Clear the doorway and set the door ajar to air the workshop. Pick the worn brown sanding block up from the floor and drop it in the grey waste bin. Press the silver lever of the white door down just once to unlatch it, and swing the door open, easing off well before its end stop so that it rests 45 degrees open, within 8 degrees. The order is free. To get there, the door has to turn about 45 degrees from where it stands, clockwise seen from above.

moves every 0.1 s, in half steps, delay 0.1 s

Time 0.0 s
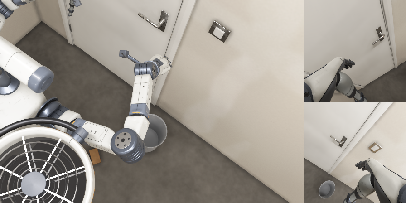C568 R536774378500600499560501580096t515488623i521606624m504606625r487607622l472604602e511715291 L457779456499600501441500419096t515512623i521394624m504394625r487393622l472396602e385766437

hold
R500502500 L500502500
R500508500e500508500 L500508500e500508500
R500518500e500518500 L500516500e500518500
R500526500e500526500 L500526500e500526500
R500530500e500532500 L500532500e500532500
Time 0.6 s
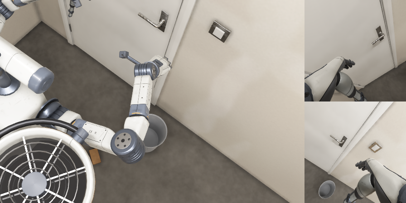C568 R536775378500600499560501580096t515488623i521606624m504606625r487607622l472604602e511717291 L457781456499600501441500419096t515512623i521394624m504394625r487393622l472396602e385768437

R500538500e500538500 L500540500e500538500
R500546500e500542500 L500546500e498544500
R500552500e502544500 L500552500e498548500
R500550500e502544500 L500550500e498548500
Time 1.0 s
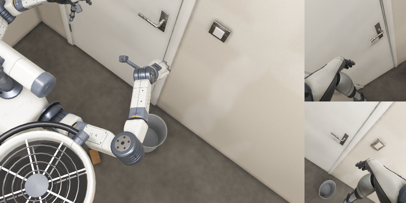C568 R536783378500600499560501580096t515488623i521606624m504606625r487607622l472604602e511725292 L457789456499600500441500419096t515512623i521394624m504394625r487393622l472396602e385776437

R500542500e500542500 L500542500e500542500
R500540500e500542500 L500540500e500540500
R500540500e500542500 L500540500e500540500
R500542500e500540500 L500540500e500540500
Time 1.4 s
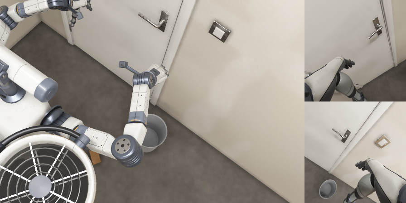C568 R536795378500600499560501580096t515488623i521606624m504606625r487607622l472604602e511735292 L457800456499600500441500419096t515512623i521394624m504394625r487393622l472396602e384786437

R500540500e500540500 L500540500e500540500
R500542500e500540500 L500542500e500542500
R500540500e500542500 L500540500e500540500
R500540500e500542500 L500538500e500540500
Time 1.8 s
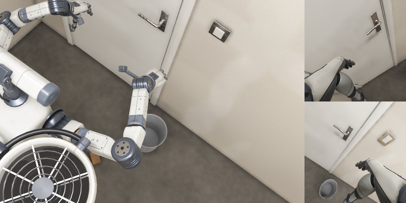C568 R536802378500600499560501580096t515488623i521606624m504606625r487607622l472604602e511743292 L457808456499600500441500419096t515512623i521394624m504394625r487393622l472396602e384795437

R500540500e500542500 L500540500e500542500
R500540500e500540500 L500540500e500542500
R500538500e500540500 L500540500e500540500
R500540500e500540500 L500542500e500540500
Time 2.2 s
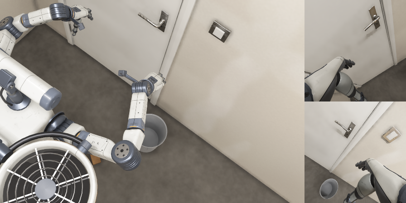C568 R536813378500600499560501580096t515488623i521606624m504606625r487607622l472604602e511753292 L457818456499600500441500419096t515512623i521394624m504394625r487393622l472396602e384804437

R500542500e500542500 L500542500e500540500
R500542500e500540500 L500542500e500540500
R500540500e500540500 L500538500e500540500
R500542500e500540500 L500540500e500542500
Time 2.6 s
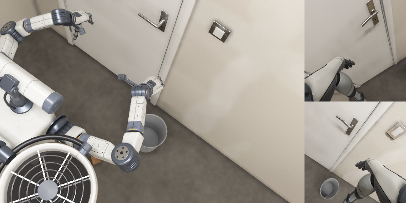C568 R536821378500600499560501580096t515488623i521606624m504606625r487607622l472604602e511761292 L457827456499600500441500419096t515512623i521394624m504394625r487393622l472396602e384812437

R500538500e500540500 L500538500e502540500
R500536500e500538500 L500538500e500538500
R500538500e500538500 L500538500e500538500
R500540500e500540500 L500540500e500538500
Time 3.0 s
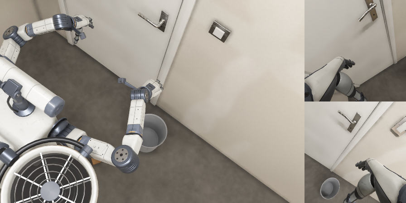C568 R536829378500600499560501580096t515488623i521606624m504606625r487607622l472604602e511770292 L457834456499600500441500419096t515512623i521394624m504394625r487393622l472396602e384821437

R500540500e500540500 L500540500e500540500
R500538500e500540500 L500538500e500538500
R500538500e500540500 L500538500e500540500
R500540500e500540500 L500540500e500540500
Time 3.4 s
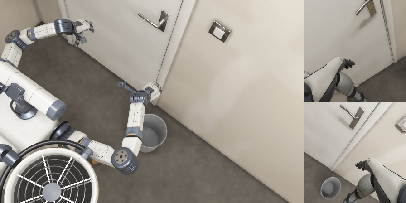C568 R536838378500600499560501580096t515488623i521606624m504606625r487607622l472604602e511779292 L457844456499600500441500419096t515512623i521394624m504394625r487393622l472396602e384830437

R500540500e498540500 L500540500e500540500
R500534500e498540500 L500534500e502538500
R500526500e498536500 L500526500e504532501
R500518500e498524500 L500518500e502522500
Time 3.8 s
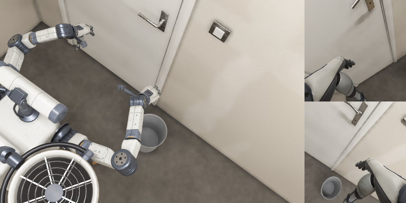C568 R536846378500600499560501580096t515488623i521606624m504606625r487607622l472604602e511787292 L457851456499600501441500419096t515512623i521394624m504394625r487393622l472396602e385838437

R500508500 L500510500
hold
hold
hold
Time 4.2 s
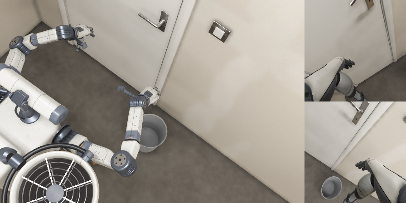C568 R536849378500600499560501580096t515488623i521606624m504606625r487607622l472604602e511790291 L457854456499600500441500419096t515512623i521394624m504394625r487393622l472396602e385841437

hold
hold
R500504500 L500502500
R500508500e500510500 L500508500e500508500
R500516500e500518500 L500516500e500516500
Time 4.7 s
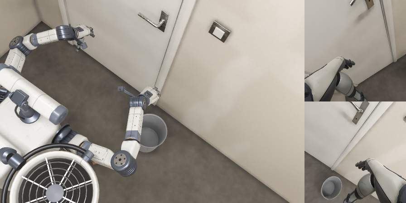C568 R536849378500600499560501580096t515488623i521606624m504606625r487607622l472604602e511790291 L457855456499600501441500419096t515512623i521394624m504394625r487393622l472396602e385841437

R500524500e500524500 L500524500e502524500
R500532500e500532500 L500530500e500532500
R500538500e500538500 L500538500e500538500
R500546500e500542500 L500546500e498544500
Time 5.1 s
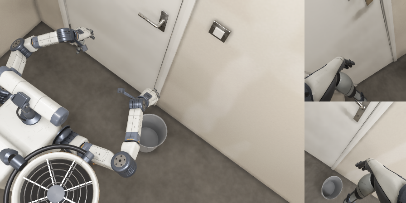C568 R536854378500600499560501580096t515488623i521606624m504606625r487607622l472604602e511795291 L457860456499600500441500419096t515512623i521394624m504394625r487393622l472396602e385846437

R500552500e502544500 L500552500e496548497
R500548500e502542500 L500548500e498544500
R500542500e500540500 L500542500e498540500
R500540500e500540500 L500540500e500540500
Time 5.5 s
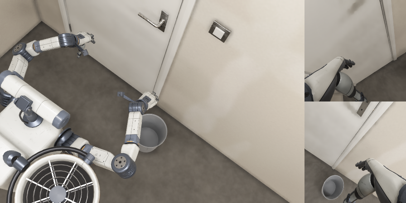C568 R536866378500600499560501580096t515488623i521606624m504606625r487607622l472604602e511805292 L457871456499600500441500419096t515512623i521394624m504394625r487393622l472396602e384856437

R500542500e500542500 L500542500e500542500
R500542500e500542500 L500542500e500542500
R500540500e500542500 L500540500e500542500
R500540500e500542500 L500542500e500542500
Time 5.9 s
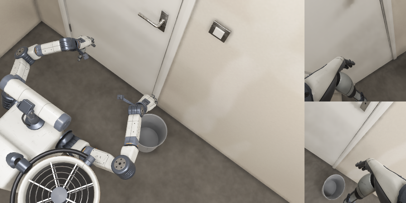C568 R536875378500600499560501580096t515488623i521606624m504606625r487607622l472604602e511814292 L457880456499600500441500419096t515512623i521394624m504394625r487393622l472396602e384865437

R500540500e500542500 L500540500e502542500
R500542500e500542500 L500542500e500542500
R500540500e500540500 L500540500e500540500
R500540500e500540500 L500540500e500540500
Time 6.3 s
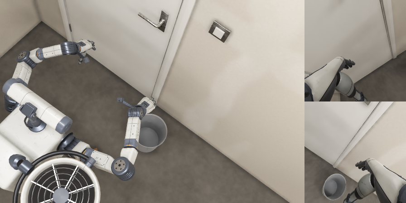C568 R536884378500600499560501580096t515488623i521606624m504606625r487607622l472604602e511823292 L457890456499600500441500419096t515512623i521394624m504394625r487393622l472396602e384874437

R500542500e500540500 L500542500e500540500
R500540500e500540500 L500540500e500540500
R500540500e500540500 L500540500e500540500
R500540500e500540500 L500540500e500540500
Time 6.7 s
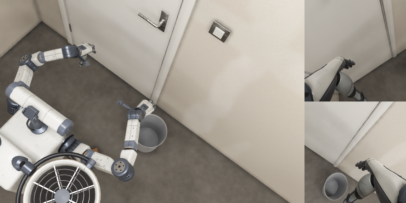C568 R536893378500600499560501580096t515488623i521606624m504606625r487607622l472604602e511832292 L457898456499600500441500419096t515512623i521394624m504394625r487393622l472396602e384883437

R500540500e500540500 L500540500e500540500
R500540500e500540500 L500540500e500540500
R500538500e500540500 L500538500e502538500
R500538500e500540500 L500538500e502538500
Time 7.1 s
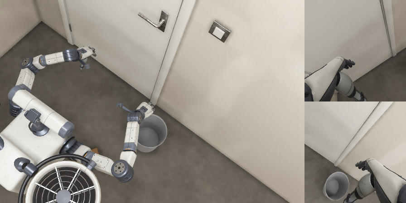C568 R536901378500600499560501580096t515488623i521606624m504606625r487607622l472604602e511841292 L457906456499600500441500419096t515512623i521394624m504394625r487393622l472396602e384892437

R500540500e500540500 L500540500e500540500
R500542500e500540500 L500542500e500540500
R500542500e500540500 L500542500e500542500
R500538500e500540500 L500538500e500540500
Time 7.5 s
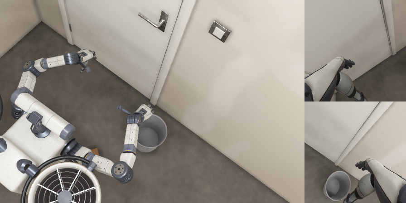C568 R536911378500600499560501580096t515488623i521606624m504606625r487607622l472604602e511849292 L457916456499600500441500419096t515512623i521394624m504394625r487393622l472396602e384900437

R500538500e500540500 L500538498e500540500
R500540500e500540500 L500540500e500540500
R500540500e500538500 L500538500e500538500
R500534500e498538500 L500534500e502536500
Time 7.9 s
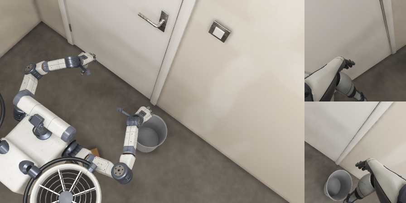C568 R536919378500600499560501580096t515488623i521606624m504606625r487607622l472604602e511858292 L457925456499600501441500419096t515512623i521394624m504394625r487393622l472396602e384909437

R500526500e496536499 L500526500e504532503
R500518500e498526500 L500518500e504522501
R500508500e500512500 L500510500
hold
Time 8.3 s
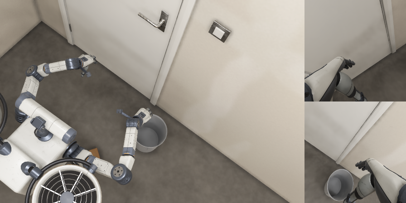C568 R536924378500600499560501580096t515488623i521606624m504606625r487607622l472604602e510865291 L457929456499600500441500419096t515512623i521394624m504394625r487393622l472396602e385916437

R500502500
hold
hold
R496528489
R491556478
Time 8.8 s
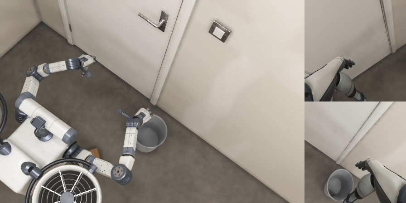C568 R536924378500600499560501580096t515488623i521606624m504606625r487607622l472604602e511866291 L457930456499600501441500419096t515512623i521394624m504394625r487393622l472396602e385916437

R487578470
R481592465
R475600464
R471600465500502500500
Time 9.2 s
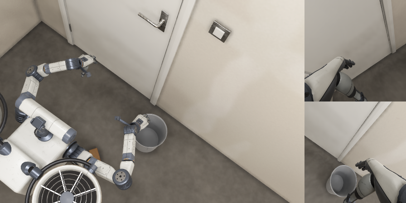C568 R534937372500600499560501580096t515488623i521606624m504606625r487607622l472604602e512875286 L457930456499600500441500419096t515512623i521394624m504394625r487393622l472396602e385916437

R469600465500504500500
R465598466498506500500
R460598469498510500500
R458598469500514500500
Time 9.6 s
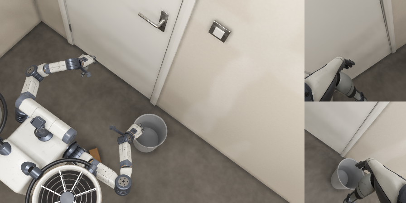C568 R526961364499600500562501579096t515488623i521606624m504606625r487607622l472604602e513887281 L457930456499600500441500419096t515512623i521394624m504394625r487393622l472396602e385916437

R456596473500518498500
R453596474500520498500
R449594476500520500500
R447592477500520500500
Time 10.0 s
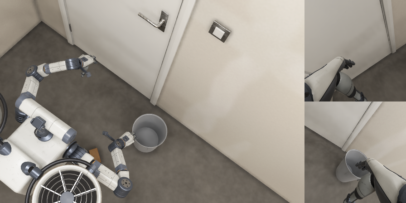C568 R516983358500600500571500570096t515488623i521606624m504606625r487607622l472604602e513905280 L457930456499600500441500419096t515512623i521394624m504394625r487393622l472396602e385916437

R444590481500520500500
R438592482498522500500
R435588486498522498500
R433586487500522498500
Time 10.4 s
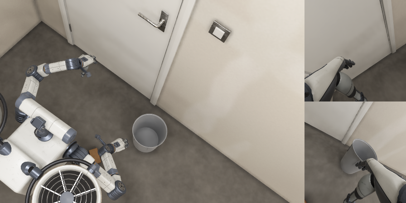C568 R503999353499600500581501558096t515488623i521606624m504606625r487607622l472604602e504928279 L457930456499600500441500419096t515512623i521394624m504394625r487393622l472396602e385916437

R431586489500522500500
R430584493500520500500
R430580495500518500500
R428582497500518500500
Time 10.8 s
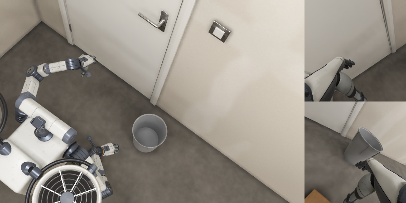C568 R488999351500600500590500545096t515488623i521606624m504606625r487607622l472604602e487946280 L457930456499600500441500419096t515512623i521394624m504394625r487393622l472396602e385916437

R431582499500516500500
R433584500500512500500
R453572501500506500500
R471558502
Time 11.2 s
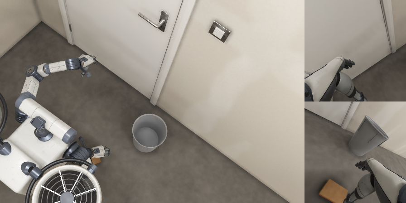C568 R473999351500600500594500534096t515488623i521606624m504606625r487607622l472604602e470957286 L457930456499600501441500419096t515512623i521394624m504394625r487393622l472396602e385916437

R489534502
hold
R500500500
hold
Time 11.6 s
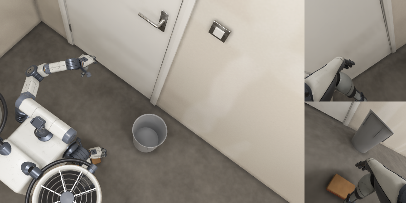C568 R469999351500600500594500533096t515488623i521606624m504606625r487607622l472604602e466960290 L457930456499600501441500419096t515512623i521394624m504394625r487393622l472396602e385916437

R500500498
R500510498e506508503 L500508500e500508500
R500524500e506524503 L500524500e500524500
R500538500e502538502 L500540500e500538500
R500550500e497544504 L500552500e498546500
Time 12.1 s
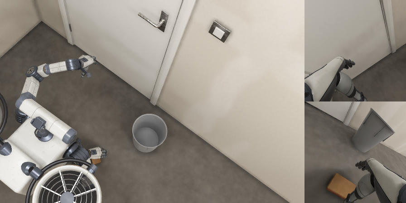C568 R469999351500600500594500533096t515488623i521606624m504606625r487607622l472604602e466962291 L457932456499600501441500419096t515512623i521394624m504394625r487393622l472396602e385919437

R500550502e497544506 L500550500e496546499
R500544502e500542502 L500544500e498544500
R500538500e500540498 L500540500e500540500
R500540498e500540498 L500540500e500540500
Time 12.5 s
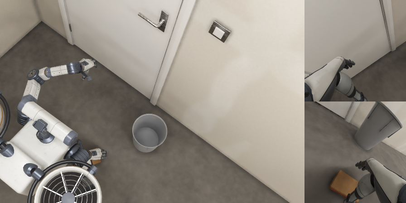C568 R468999351500600500594500533096t515488623i521606624m504606625r487607622l472604602e466971291 L457943456499600500441500419096t515512623i521394624m504394625r487393622l472396602e384929437

R500538498e500540498 L500536500e502538500
R500526500e503538494 L500526500e506534503
hold
R500502500
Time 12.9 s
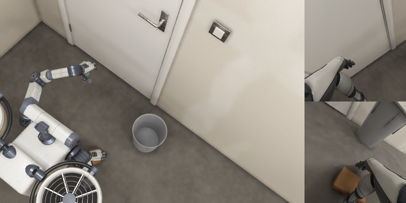C568 R468999351500600500594500533096t515488623i521606624m504606625r487607622l472604602e466980291 L457951456499600501441500419096t515512623i521394624m504394625r487393622l472396602e385937437

hold
hold
hold
R489506502t500506501i500494501m500493500r500493500l500495503
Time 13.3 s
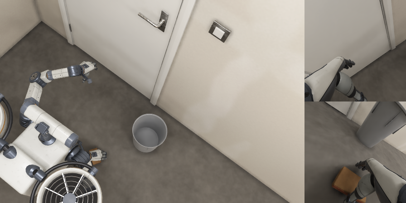C568 R468999351500600500594500533096t515488623i521606624m504606625r487607622l472604602e466981290 L457951456499600500441500419096t515512623i521394624m504394625r487393622l472396602e385937437

R479510503502500500500t500504501i500498501m500499500r500494500l500496502
R483508503t500517504i500491503m500493501r500493500l500495503
R496506499t500511500i500490500m500491500r500493500l500494503
R500504500t500511500i500488500m500489500r500488500l500489504
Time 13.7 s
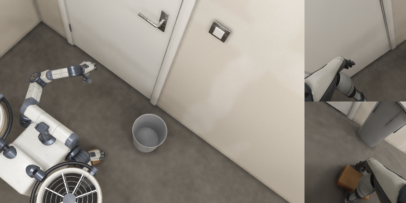C568 R466999351500600500594500533093t515494625i521602625m504603626r488600622l472599605e464981291 L457951456499600501441500419096t515512623i521394624m504394625r487393622l472396602e385937437

Rt500504498m500489499r500488500
R500502502t500506499i500492499m500488500r500488500l501490502
Rt500510500i500489500m500488500r500488500l500487500
Rt500511500i500488500m500488500r500488500l500488500
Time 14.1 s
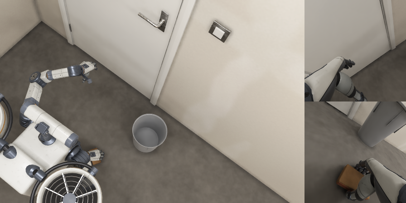C568 R466999351500600501594500533065t515507624i521587625m504586625r488585622l473586609e464981292 L457951456499600500441500419096t515512623i521394624m504394625r487393622l472396602e385937437

Rt500498500i500488500m500488500r500496500l500490500
R500496500t500510499i500497499m500499499l500502500
R504480501t500527497i500493499m500499499r500498499l501505500
R508458503t501542492i500489498m500498498r500495499l500504500
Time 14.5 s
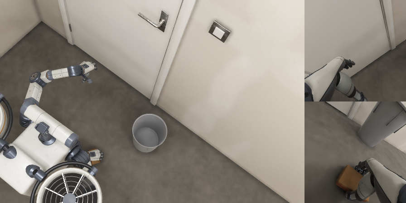C568 R466999351500600501594500533058t516506624i521579625m504579626r487579622l472578609e464981292 L457951456499600500441500419096t515512623i521394624m504394625r487393622l472396602e385937437

R513434508t501537493i500485498m500493498r500495499l500499500
R520414513t501536492i500480497m500488498l500499500e530484476
R531406521t500535492l500499500
R537404524l500499500
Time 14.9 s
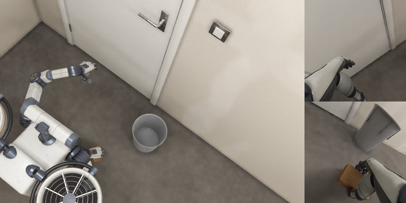C568 R469999353500600501594500533056t517511625i521582625m504582625r487581622l472580609e468979287 L457951456499600500441500419096t515512623i521394624m504394625r487393622l472396602e385937437

R542406527m501489498
R548406528500498500500
R552412528e541492512
R554414531e541496521 L502496500r500503500l500502501
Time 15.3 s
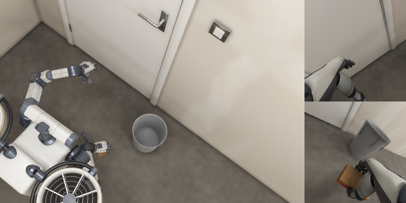C568 R478999359500600501594500533056t517511625i521582625m504581625r487581621l473580609e475976285 L457951456499600500441500419096t515512623i521394624m504394625r487393622l472396602e385937437

R560414532e540496527 L514478498505502497500t500492502i500504501m500502500
R562418530t499536492e540496529 L527456494509502491500t500496501m500505500r500504500l500503502
R566420529e543494533 L540436492515504484500t500496501i500506501r500505500
R568422529e545492537 L548424491519506481500t500495500i500506500m500510500r500505500l500506503
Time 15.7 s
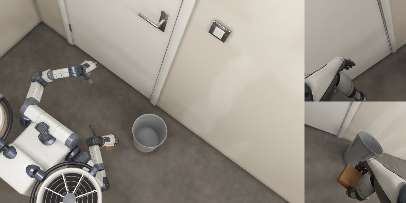C568 R491999366500600500594500534056t516511625i521582625m504581625r487581621l473580609e484975290 L460946456502600504440504420096t515507624i521398625m504396625r488396622l472398603e388935438

R573424528 L552420492524506477500i500505500m500505500r500505500l500504502
R575428526 L550424494524506477500t500490500i500509500m500510500r500510500l501507503
R579432525 L550428494524508475500t500496500i500505500m500505500r500505500l501506503
R583436525 L548430493526508476500t500491500i500510500m500510500r500509500l501507503
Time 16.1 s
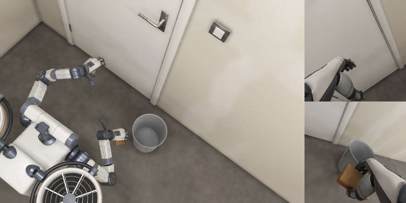C568 R507999372499600500594500534056t516511625i521582625m504581625r487581621l473580609e494973299 L472929455518596520439527425082t515501625i521405625m504404625r488404622l472403606e395930438

R587442526 L548432493526508476500t500494500i500503500m500501500l500505502
R589452526t498536492i499480497r501494499l501499500 L547436495524506475500t500485500i500507500m500503500r500506500l500504501
R597464525 L549436498524506475500t500497500m500505500r500505500l500504500
R599480526 L549440498526508476500t500497500i500505500m500511500r500505500l500509500
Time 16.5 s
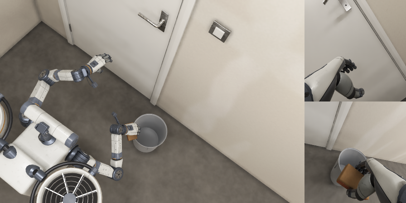C568 R526988378499600500594501534056t516511625i521582625m504581625r487581621l473580609e503968307 L483914455537586536442551436065t515492625i521413626m504410625r488412622l473411609e400927437

R601502524 L553438500526508476500t500498500i500505500m500510500r500505500l500504500
R596528523502502498500 L554440502524506475500t500497500i500505500m500505500r500505500l500505500
R584558519 L560438503524508475500t500497500i500505500m500503500r500505500
R567580515 L566440508524508475500t500501500i500501500m500501500l500502500e534486487
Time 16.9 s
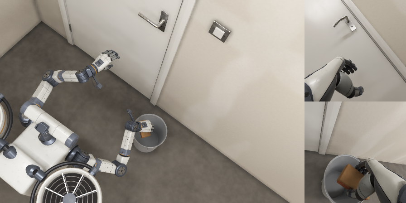C568 R549989384499600500594501533056t515511625i521581625m504581625r488581621l473580609e508964313 L497898455555568549451573452051t515487625i521420625m504421625r488419622l473418609e406925435

R549594508 L575446514524506477500t500493499i500504499m500503499e537486484
R532596505e487514504 L578460520522506479500t500498500i500501500m500501500
R516580501 L565482524514504486500t500493499i500504500m500502500
R508562499 L551500526507502491500t500501500i500499500m500499500
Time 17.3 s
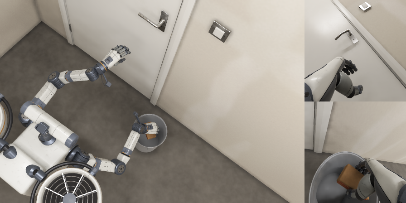C568 R558999385499600500594501533056t515511625i521581625m504581625r488581621l473580609e506966316 L511887458565552555461586466044t515483624i521424625m504423625r488422622l473420609e415922432

R502536500 L527506519i500499500m500499500
L507504507502500498500
Rt500536492l499499500
L500502500t500501500
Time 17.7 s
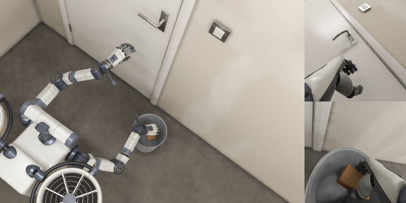C568 R560999385500600500594500533056t515511625i521581625m504581625r488581621l473580609e505967316 L518887462568547556464588470046t515483624i521423625m504423625r488422622l473420609e419921429

Rt500528495i500485498m500492498r501495500
Rt500509500i500495500m500497500r500498500
R500496500t500499500i500501500m500501500r500501500l501501500
R500494500t500497500i500503500m500503500r500503500
Rt500496500i500505500m500506500r500506500l501505500
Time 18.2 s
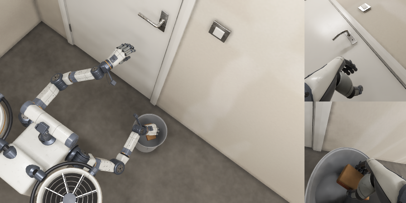C568 R559999385500600500594500533058t515508625i521582625m504582625r488581622l472580609e505967316 L518887462568547556464588470046t515484624i521423625m504423625r488422622l473420609e419922429

Rt500485499i500517500m500517500r500516500l500514498
R500498500i500514500m500515500l500515497
Rt500490500m500510500r500511500
Rt500498500l499506498
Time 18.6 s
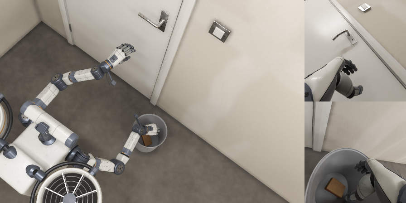C568 R560999385500600500594500533085t515497624i521597626m504596626r487595622l473593608e505967316 L518887462568547556464588470046t515484624i521423625m504423625r488422622l473420609e419922429

hold
hold
R500496500 L500496500
R500490500e500488500 L500488500e500488500
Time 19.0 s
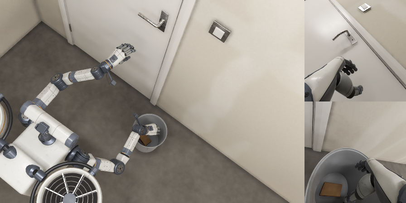C568 R560999385500600500594500533089t515495624i521598625m504599626r487599622l472597606e505967316 L518887462568547556464588470046t515484624i521423625m504423625r488422622l473420609e419922429

R500480500e500476500 L500478500e500478500
R500472500e500470500 L500472500e498472500
R500466500e500466500 L500468500e500466500
R500458500e500460500 L500458500e500460500
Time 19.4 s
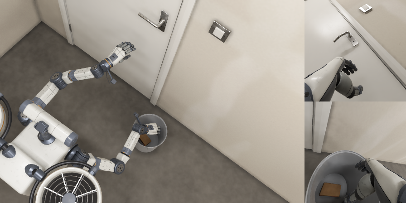C568 R560999385500600500594500533089t515495624i521598625m504599626r487599622l472597606e505963316 L518883462568547556464588470046t515484624i521423625m504423625r488422622l473420609e419918429

R500450500e502456500 L500450500e500452500
R500448500e502456498 L500448500e502450500
R500456500e502458500 L500456500e500458500
R500460500e500458500 L500460500e500460500
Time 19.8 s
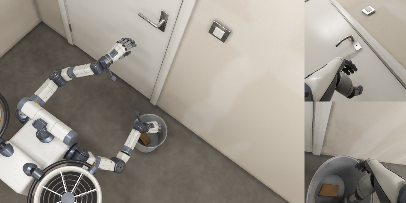C568 R560998385500600500594500533089t515495624i521598625m504599626r487599622l472597606e505954316 L518871462568547556464588470046t515484624i521423625m504423625r488422622l473420609e419908429

R500460500e500460500 L500460500e500460500
R500460500e500460500 L500458500e500460500
R500460500e500460500 L500458500e500460500
R500462500e500460500 L500462500e500462500
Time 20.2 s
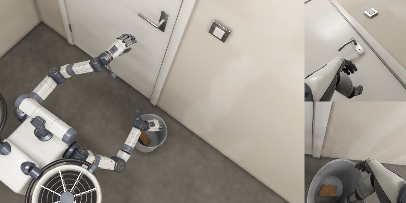C568 R560989385500600500594500533089t515495624i521598625m504599626r487599622l472597606e505945316 L518862462568547556464588470046t515484624i521423625m504423625r488422622l473420609e419899429

R500464500e498462500 L500464500e498462500
R500460500e500460500 L500460500e500460500
R500460500e500460500 L500458500e500460500
R500460500e500460500 L500460500e500460500
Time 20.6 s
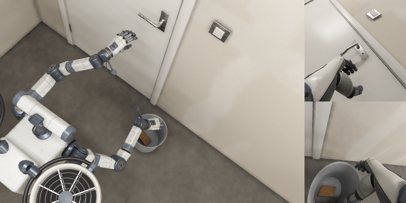C568 R560980385500600500594500533089t515495624i521598625m504599626r487599622l472597606e505936316 L518854462568547556464588470046t515484624i521423625m504423625r488422622l473420609e419890429

R500462500e500460500 L500462500e498462500
R500460500e500460500 L500460500e500460500
R500458500e500460500 L500460500e500460500
R500460500e500460500 L500460500e500460500
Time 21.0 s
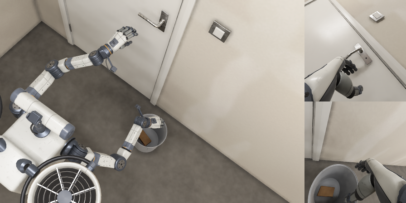C568 R560971385500600500594500533089t515495624i521598625m504599626r487599622l472597606e505927316 L518845462568547556464588470046t515484624i521423625m504423625r488422622l473420609e419881429

R500460500e500460500 L500460500e500460500
R500460500e500460500 L500460500e500460500
R500464500e500462500 L500464500e500462500
R500462500e500462500 L500462500e500462500
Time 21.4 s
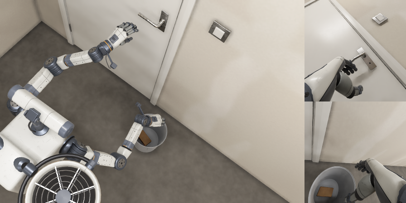C568 R560964385500600500594500533089t515495624i521598625m504599626r487599622l472597606e505918316 L518837462568547556464588470046t515484624i521423625m504423625r488422622l473420609e419872429

R500460500e500462500 L500460500e500460500
R500462500e500462500 L500462500e500462500
R500464500e500462500 L500464500e500464500
R500462500e500462500 L500462500e500462500
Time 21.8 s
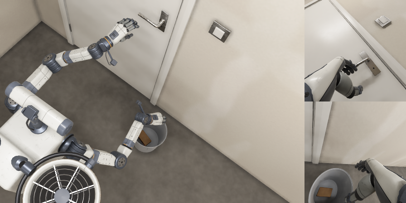C568 R560954385500600500594500533089t515495624i521598625m504599626r487599622l472597606e505910316 L518828462568547556464588470046t515484624i521423625m504423625r488422622l473420609e419864429

R500462500e500462500 L500462500e500462500
R500462500e500462500 L500462500e500462500
R500462500e500462500 L500462500e500462500
R500462500e500462500 L500462500e500462500
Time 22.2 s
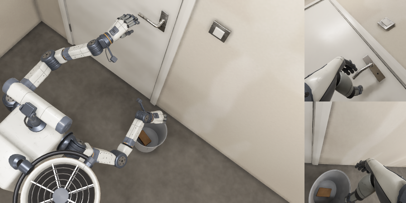C568 R560946385500600500594500533089t515495624i521598625m504599626r487599622l472597606e505902316 L518819462568547556464588470046t515484624i521423625m504423625r488422622l473420609e419856429

R500464500e498462500 L500464500e500464500
R500470500e498462502 L500470500e498468502
R500478500e498468502 L500478500e498474502
R500486500e498480500 L500486500e498484502
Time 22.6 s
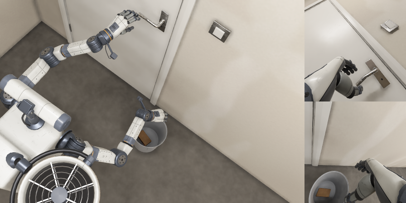C568 R560939385500600500594500533089t515495624i521598625m504599626r487599622l472597606e505893316 L518812462568547556464588470046t515484624i521423625m504422625r488422622l473420609e419848429

L500494500
hold
hold
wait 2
L514510516500500498500r500502500l500502500
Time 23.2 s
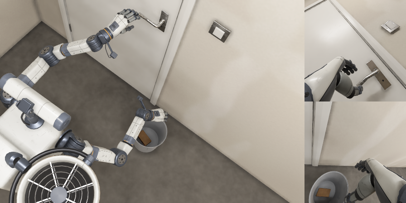C568 R559938385500600500594500533089t515495624i521598625m504599626r487599622l472597606e505891316 L518811462568547556464588470046t515484624i521423625m504422625r488422622l473420609e419846429

L529520533501500496500t500494500i500503500m500501500r500504500l500504500
L540528541503500496500t500497500m500503500r500503500
L544528541503500496500t501488498i500506499l500502500
L541526537t499500500i500501500
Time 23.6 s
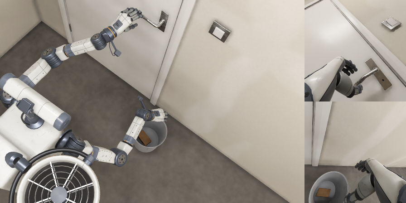C568 R560938385500600500594500533089t515495624i521598625m504599626r487599622l472597606e505891316 L524815468569545557465589471042t515481624i521425625m504423625r488425622l473423609e422846427

L534522530t500502500e528480476
L525516522e522476479
L518512517t500496500i500505500m500506500r500506500l500505500e519478483
L511508510500500498500t500489500i500512500m500512500r500512500l500511500e508486489
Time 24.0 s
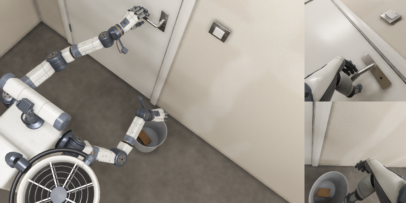C568 R560938385500600500594500533089t515495624i521598625m504599626r487599622l472597606e505891316 L531819475569544557466590471040t515480624i521426625m504425625r488425622l473423609e429842421

L504506503499500496500m500512500r500512500l500511500
L500506500493500491500t500490500i500512500m500512500r500512500l500512500
L500512498486500484500t500498500i500505500m500505500r500505500l500505500e500516502
L502520498483500477500t500498500i500505500m500505500r500505500l500506500e500518500
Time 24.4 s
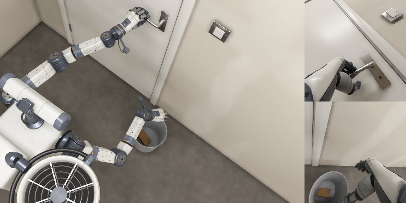C568 R560938385500600500594500533089t515495624i521598625m504599626r487599622l472597606e505891316 L533821476571543556469590470017t515469624i521438625m504438625r488438622l472435609e430842420

L504526499482500475500t500497500i500501499m500505500r500505500l500506500e503522496
L505528497478500472500r500505500e505524495
L507528495476500472500t500496500m500505500r500506500l500503500e506518491
L507524493478500472500t500496500m500505500r500505500l501500499e514512490
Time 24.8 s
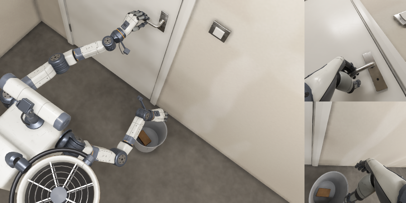C568 R559938385500600500594500533089t515495624i521598625m504599626r487599622l472597606e505891316 L534825476579536550487589457010t515466624i521439625m504445625r488444622l471441610e431846419

L509524493478498472500t500496500i500499500e513508482
L509522493480498473500t500496500e517502480
L507516493483500477500t500496500r500501499
L505508495490500486500t500496500l501501500
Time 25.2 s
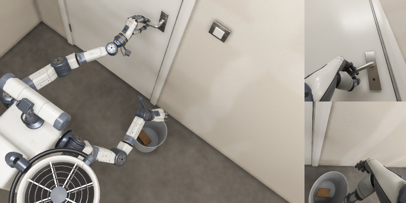C568 R560938385500600500594500533089t515495624i521598625m504599626r487599622l472597606e505891316 L536830475585527546504583444004t515462624i521438625m504449626r487448622l472440609e434847416

Ll501501500
Lt500494498i500504499m500503499
L500500498t502482492i499511497m500506497r500502499l501501500
Lt503472485i499517494m501510495r501504498l501502499
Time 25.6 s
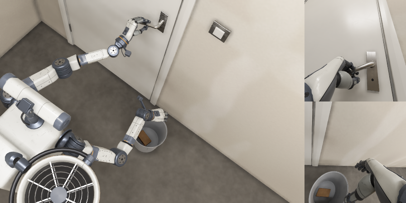C568 R560938385500600500594500533089t515495624i521598625m504599626r487599622l472597606e505891316 L536831474587523544509580440000t516458624i521438625m504449626r487448622l472441609e435848415

Lt503474485i499516494m501510495
Lt503479488
L501504496497500495500t502481489
L499506492493500491500
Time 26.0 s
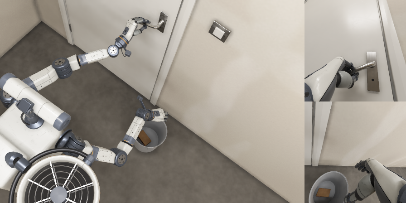C568 R560938385500600500594500533089t515495624i521598625m504599626r487599622l472597606e505891316 L536830474586523544509580440000t517448620i521440625m505453624r488451620l473442609e435848415

L498504489e489506508
L494502489498502498500e479508519
L485502481500504500500r500501500e469524530
L476502474500506500500e458534536
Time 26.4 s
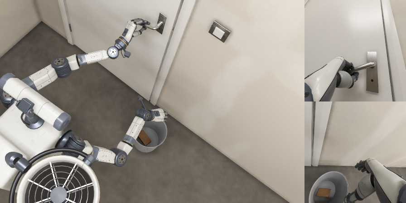C568 R560938385500600500594500533089t515495624i521598625m504599626r487599622l472597606e505891316 L535831472588521543512577438000t517448620i521440625m505453624r488451620l473442608e433849417

L467500466500508500500e449532541
L458498459502510500500e441530541
L447496453508512503500r500502499e432526544
L437492450512512504500e424518543
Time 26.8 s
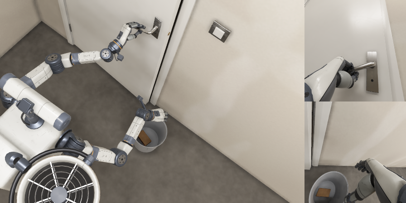C568 R560938385500600500594500533089t515495624i521598625m504599626r487599622l472597606e505891316 L528831465590522538508578438000t517448620i521440625m505454624r488450621l473442608e422856425

L431490449517514507500
L429488450521514509500
L427486452522514512500
L427484452524516512500m500505497e412480529
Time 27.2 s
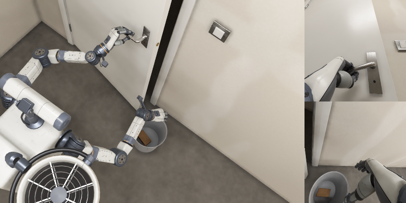C568 R560938385500600500594500533089t515495624i521598625m504599626r487599622l472597606e505891316 L516830455592522532499584445000t517448620i521440625m505454624r488451620l473442608e405858434

L426482456527516510500m500506497e411474522
L424482458527516508500m500505497e411478514
L424484458525516506500m500506497l500499500e412484506
L425484460524516504500m500506496e413484500
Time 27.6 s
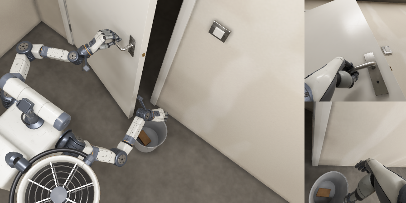C568 R560938385500600500594500533089t515495624i521598625m504599626r487599622l472597606e505891316 L497826443593525526485593465000t517448620i521440625m505454624r488451620l473442608e386854439

L423486464522518501500
L423492464518518499500
L420496465513518496500m499505497
L420496469507518493500m500506497
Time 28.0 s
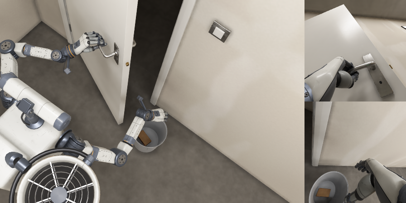C568 R560938385500600500594500533089t515495624i521598625m504599626r487599622l472597606e505891316 L480823434596523518480597483000t517448620i521440625m505454624r488452620l473442608e366853437

L421498473505516493500m500506497
L425498476504516490500e428520458
L432498479503514492500
L441498487501512494500
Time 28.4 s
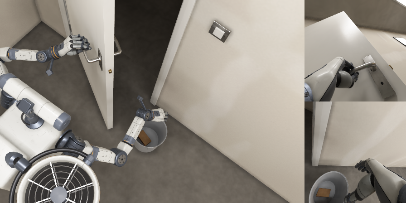C568 R560938385500600500594500533089t515495624i521598625m504599626r487599622l472597606e505891316 L466823428598518508483598490000t517447620i521440625m505455623r488452620l473442608e349857429

L456498483501512494500m500503497
L470498485501510494500e500574472
L475500504499502496500e521606467
L473504514m501502499e524596463
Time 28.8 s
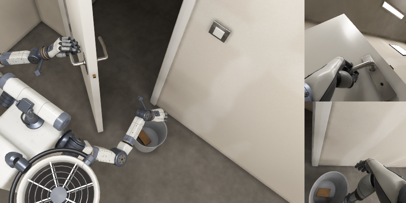C568 R560938385500600500594500533089t515495624i521598625m504599626r487599622l472597606e505891316 L455822422599514499486599494000t516447619i521440625m504456622r488452620l473442608e342865421

L477500502500502498500e521566471
L477496492503508494500e518550475
L471496491501508494500e517548470
L459496491501508494500e522556461
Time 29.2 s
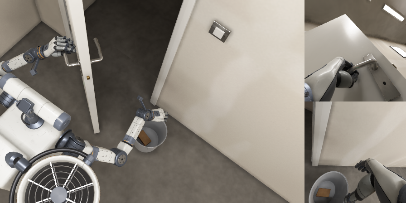C568 R560938385500600500594500533089t515495624i521598625m504599626r487599622l472597606e505891316 L450822422599512497488599494000t517446619i521440625m505456622r488452619l473442608e346881415

L451498492503508494500e525556459
L449496492503510494500m500505497e522546463
L450496494503508494500
L460496496501508494500m500505498
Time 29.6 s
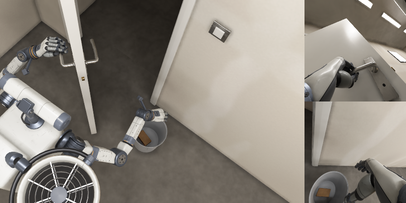C568 R560938385500600500594500533089t515495624i521598625m504599626r487599622l472597606e505891316 L441821420599508491492600497000t517446619i521440625m505455623r488452620l473442608e351892406

L466496497501508496500
L472496496503506496500m500503499
L478496497503504496500
L484496499503504496500m499501498
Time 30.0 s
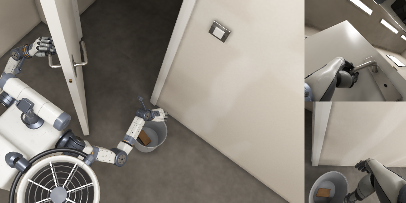C568 R560938385500600500594500533089t515495624i521598625m504599626r487599622l472597606e505891316 L432820419599505486495600499000t517447620i521440625m505457622r488452620l473442608e353896402

L488498500502504498500i499517493
Lm500501499
Lm500501500
hold
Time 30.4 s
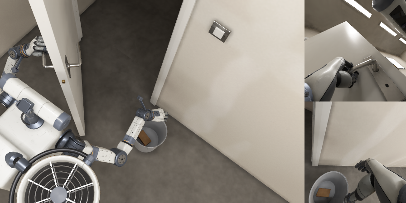C568 R560938385500600500594500533089t515495624i521598625m504599626r487599622l472597606e505891316 L429820418599503484497600500000t516446619i520440625m504457621r488453619l473442608e354897402

hold
hold
hold
L498498500t502495497i500508497m499492503r499492502l499494502
L496498501t500522505i501491500m499474505r498479504l499482503
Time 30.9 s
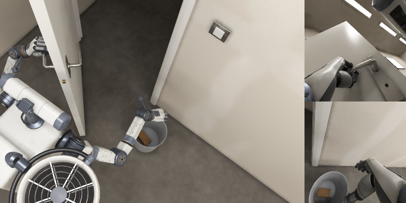C568 R560938385500600500594500533089t515495624i521598625m504599626r487599622l472597606e505891316 L429820418599503483497600500000t516446619i520440625m504457621r488452619l473442608e354897402

L494498501t500540506i501479501m499464505r499470503l499475501
L496500501t499544505i500480501m500463503r498469501l500482500
L494500501i500482500m501480499r501478498l501487498
L481498503m501490498r501489498
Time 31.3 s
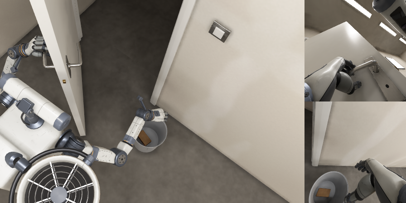C568 R560938385500600500594500533089t515495624i521598625m504599626r487599622l472597606e505891316 L428819419599503484497600500040t516478625i521423626m503424627r486424623l471419611e354897402

L467498505m501497499l501496499
L446500508r501500500
L429498511e496506485
L423498512
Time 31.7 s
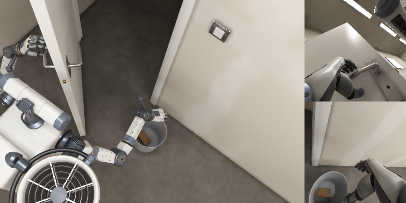C568 R560938385500600500594500533089t515495624i521598625m504599626r487599622l472597606e505891316 L423819419599504484496600500062t515492625i521415625m504415625r487413621l472413609e352897399

L423496512500500498500
L436498510
L454498507
L477498504
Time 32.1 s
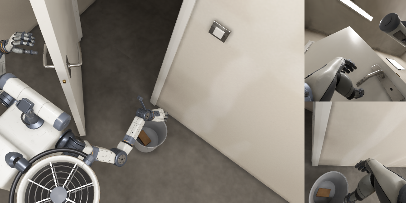C568 R560938385500600500594500533089t515495624i521598625m504599626r487599622l472597606e505891316 L405819422599503484497600500063t515492625i521415625m504414625r488414621l473412609e351897397

hold
L500500500
hold
hold
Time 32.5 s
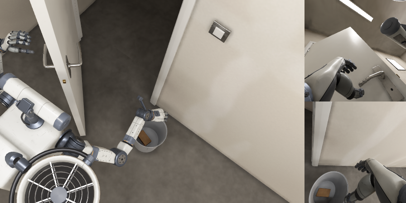C568 R560938385500600500594500533089t515495624i521598625m504599626r487599622l472597606e505891316 L402818423599503484497600500063t515492625i521415625m504414625r488414621l473412609e350897397

hold
hold
hold
hold
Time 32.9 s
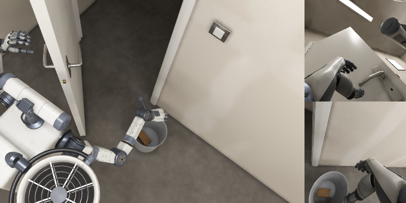C568 R560938385500600500594500533089t515495624i521598625m504599626r487599622l472597606e505891316 L402818423599503484497600500063t515492625i521415625m504414625r488414621l473412609e350897397

hold
hold
hold
hold
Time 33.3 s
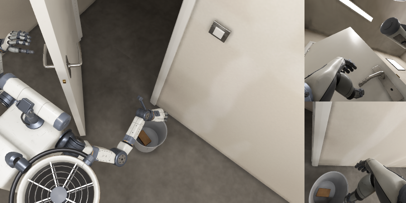C568 R560938385500600500594500533089t515495624i521598625m504599626r487599622l472597606e505891316 L402818423599503484497600500063t515492625i521415625m504414625r488414621l473412609e350897397

done
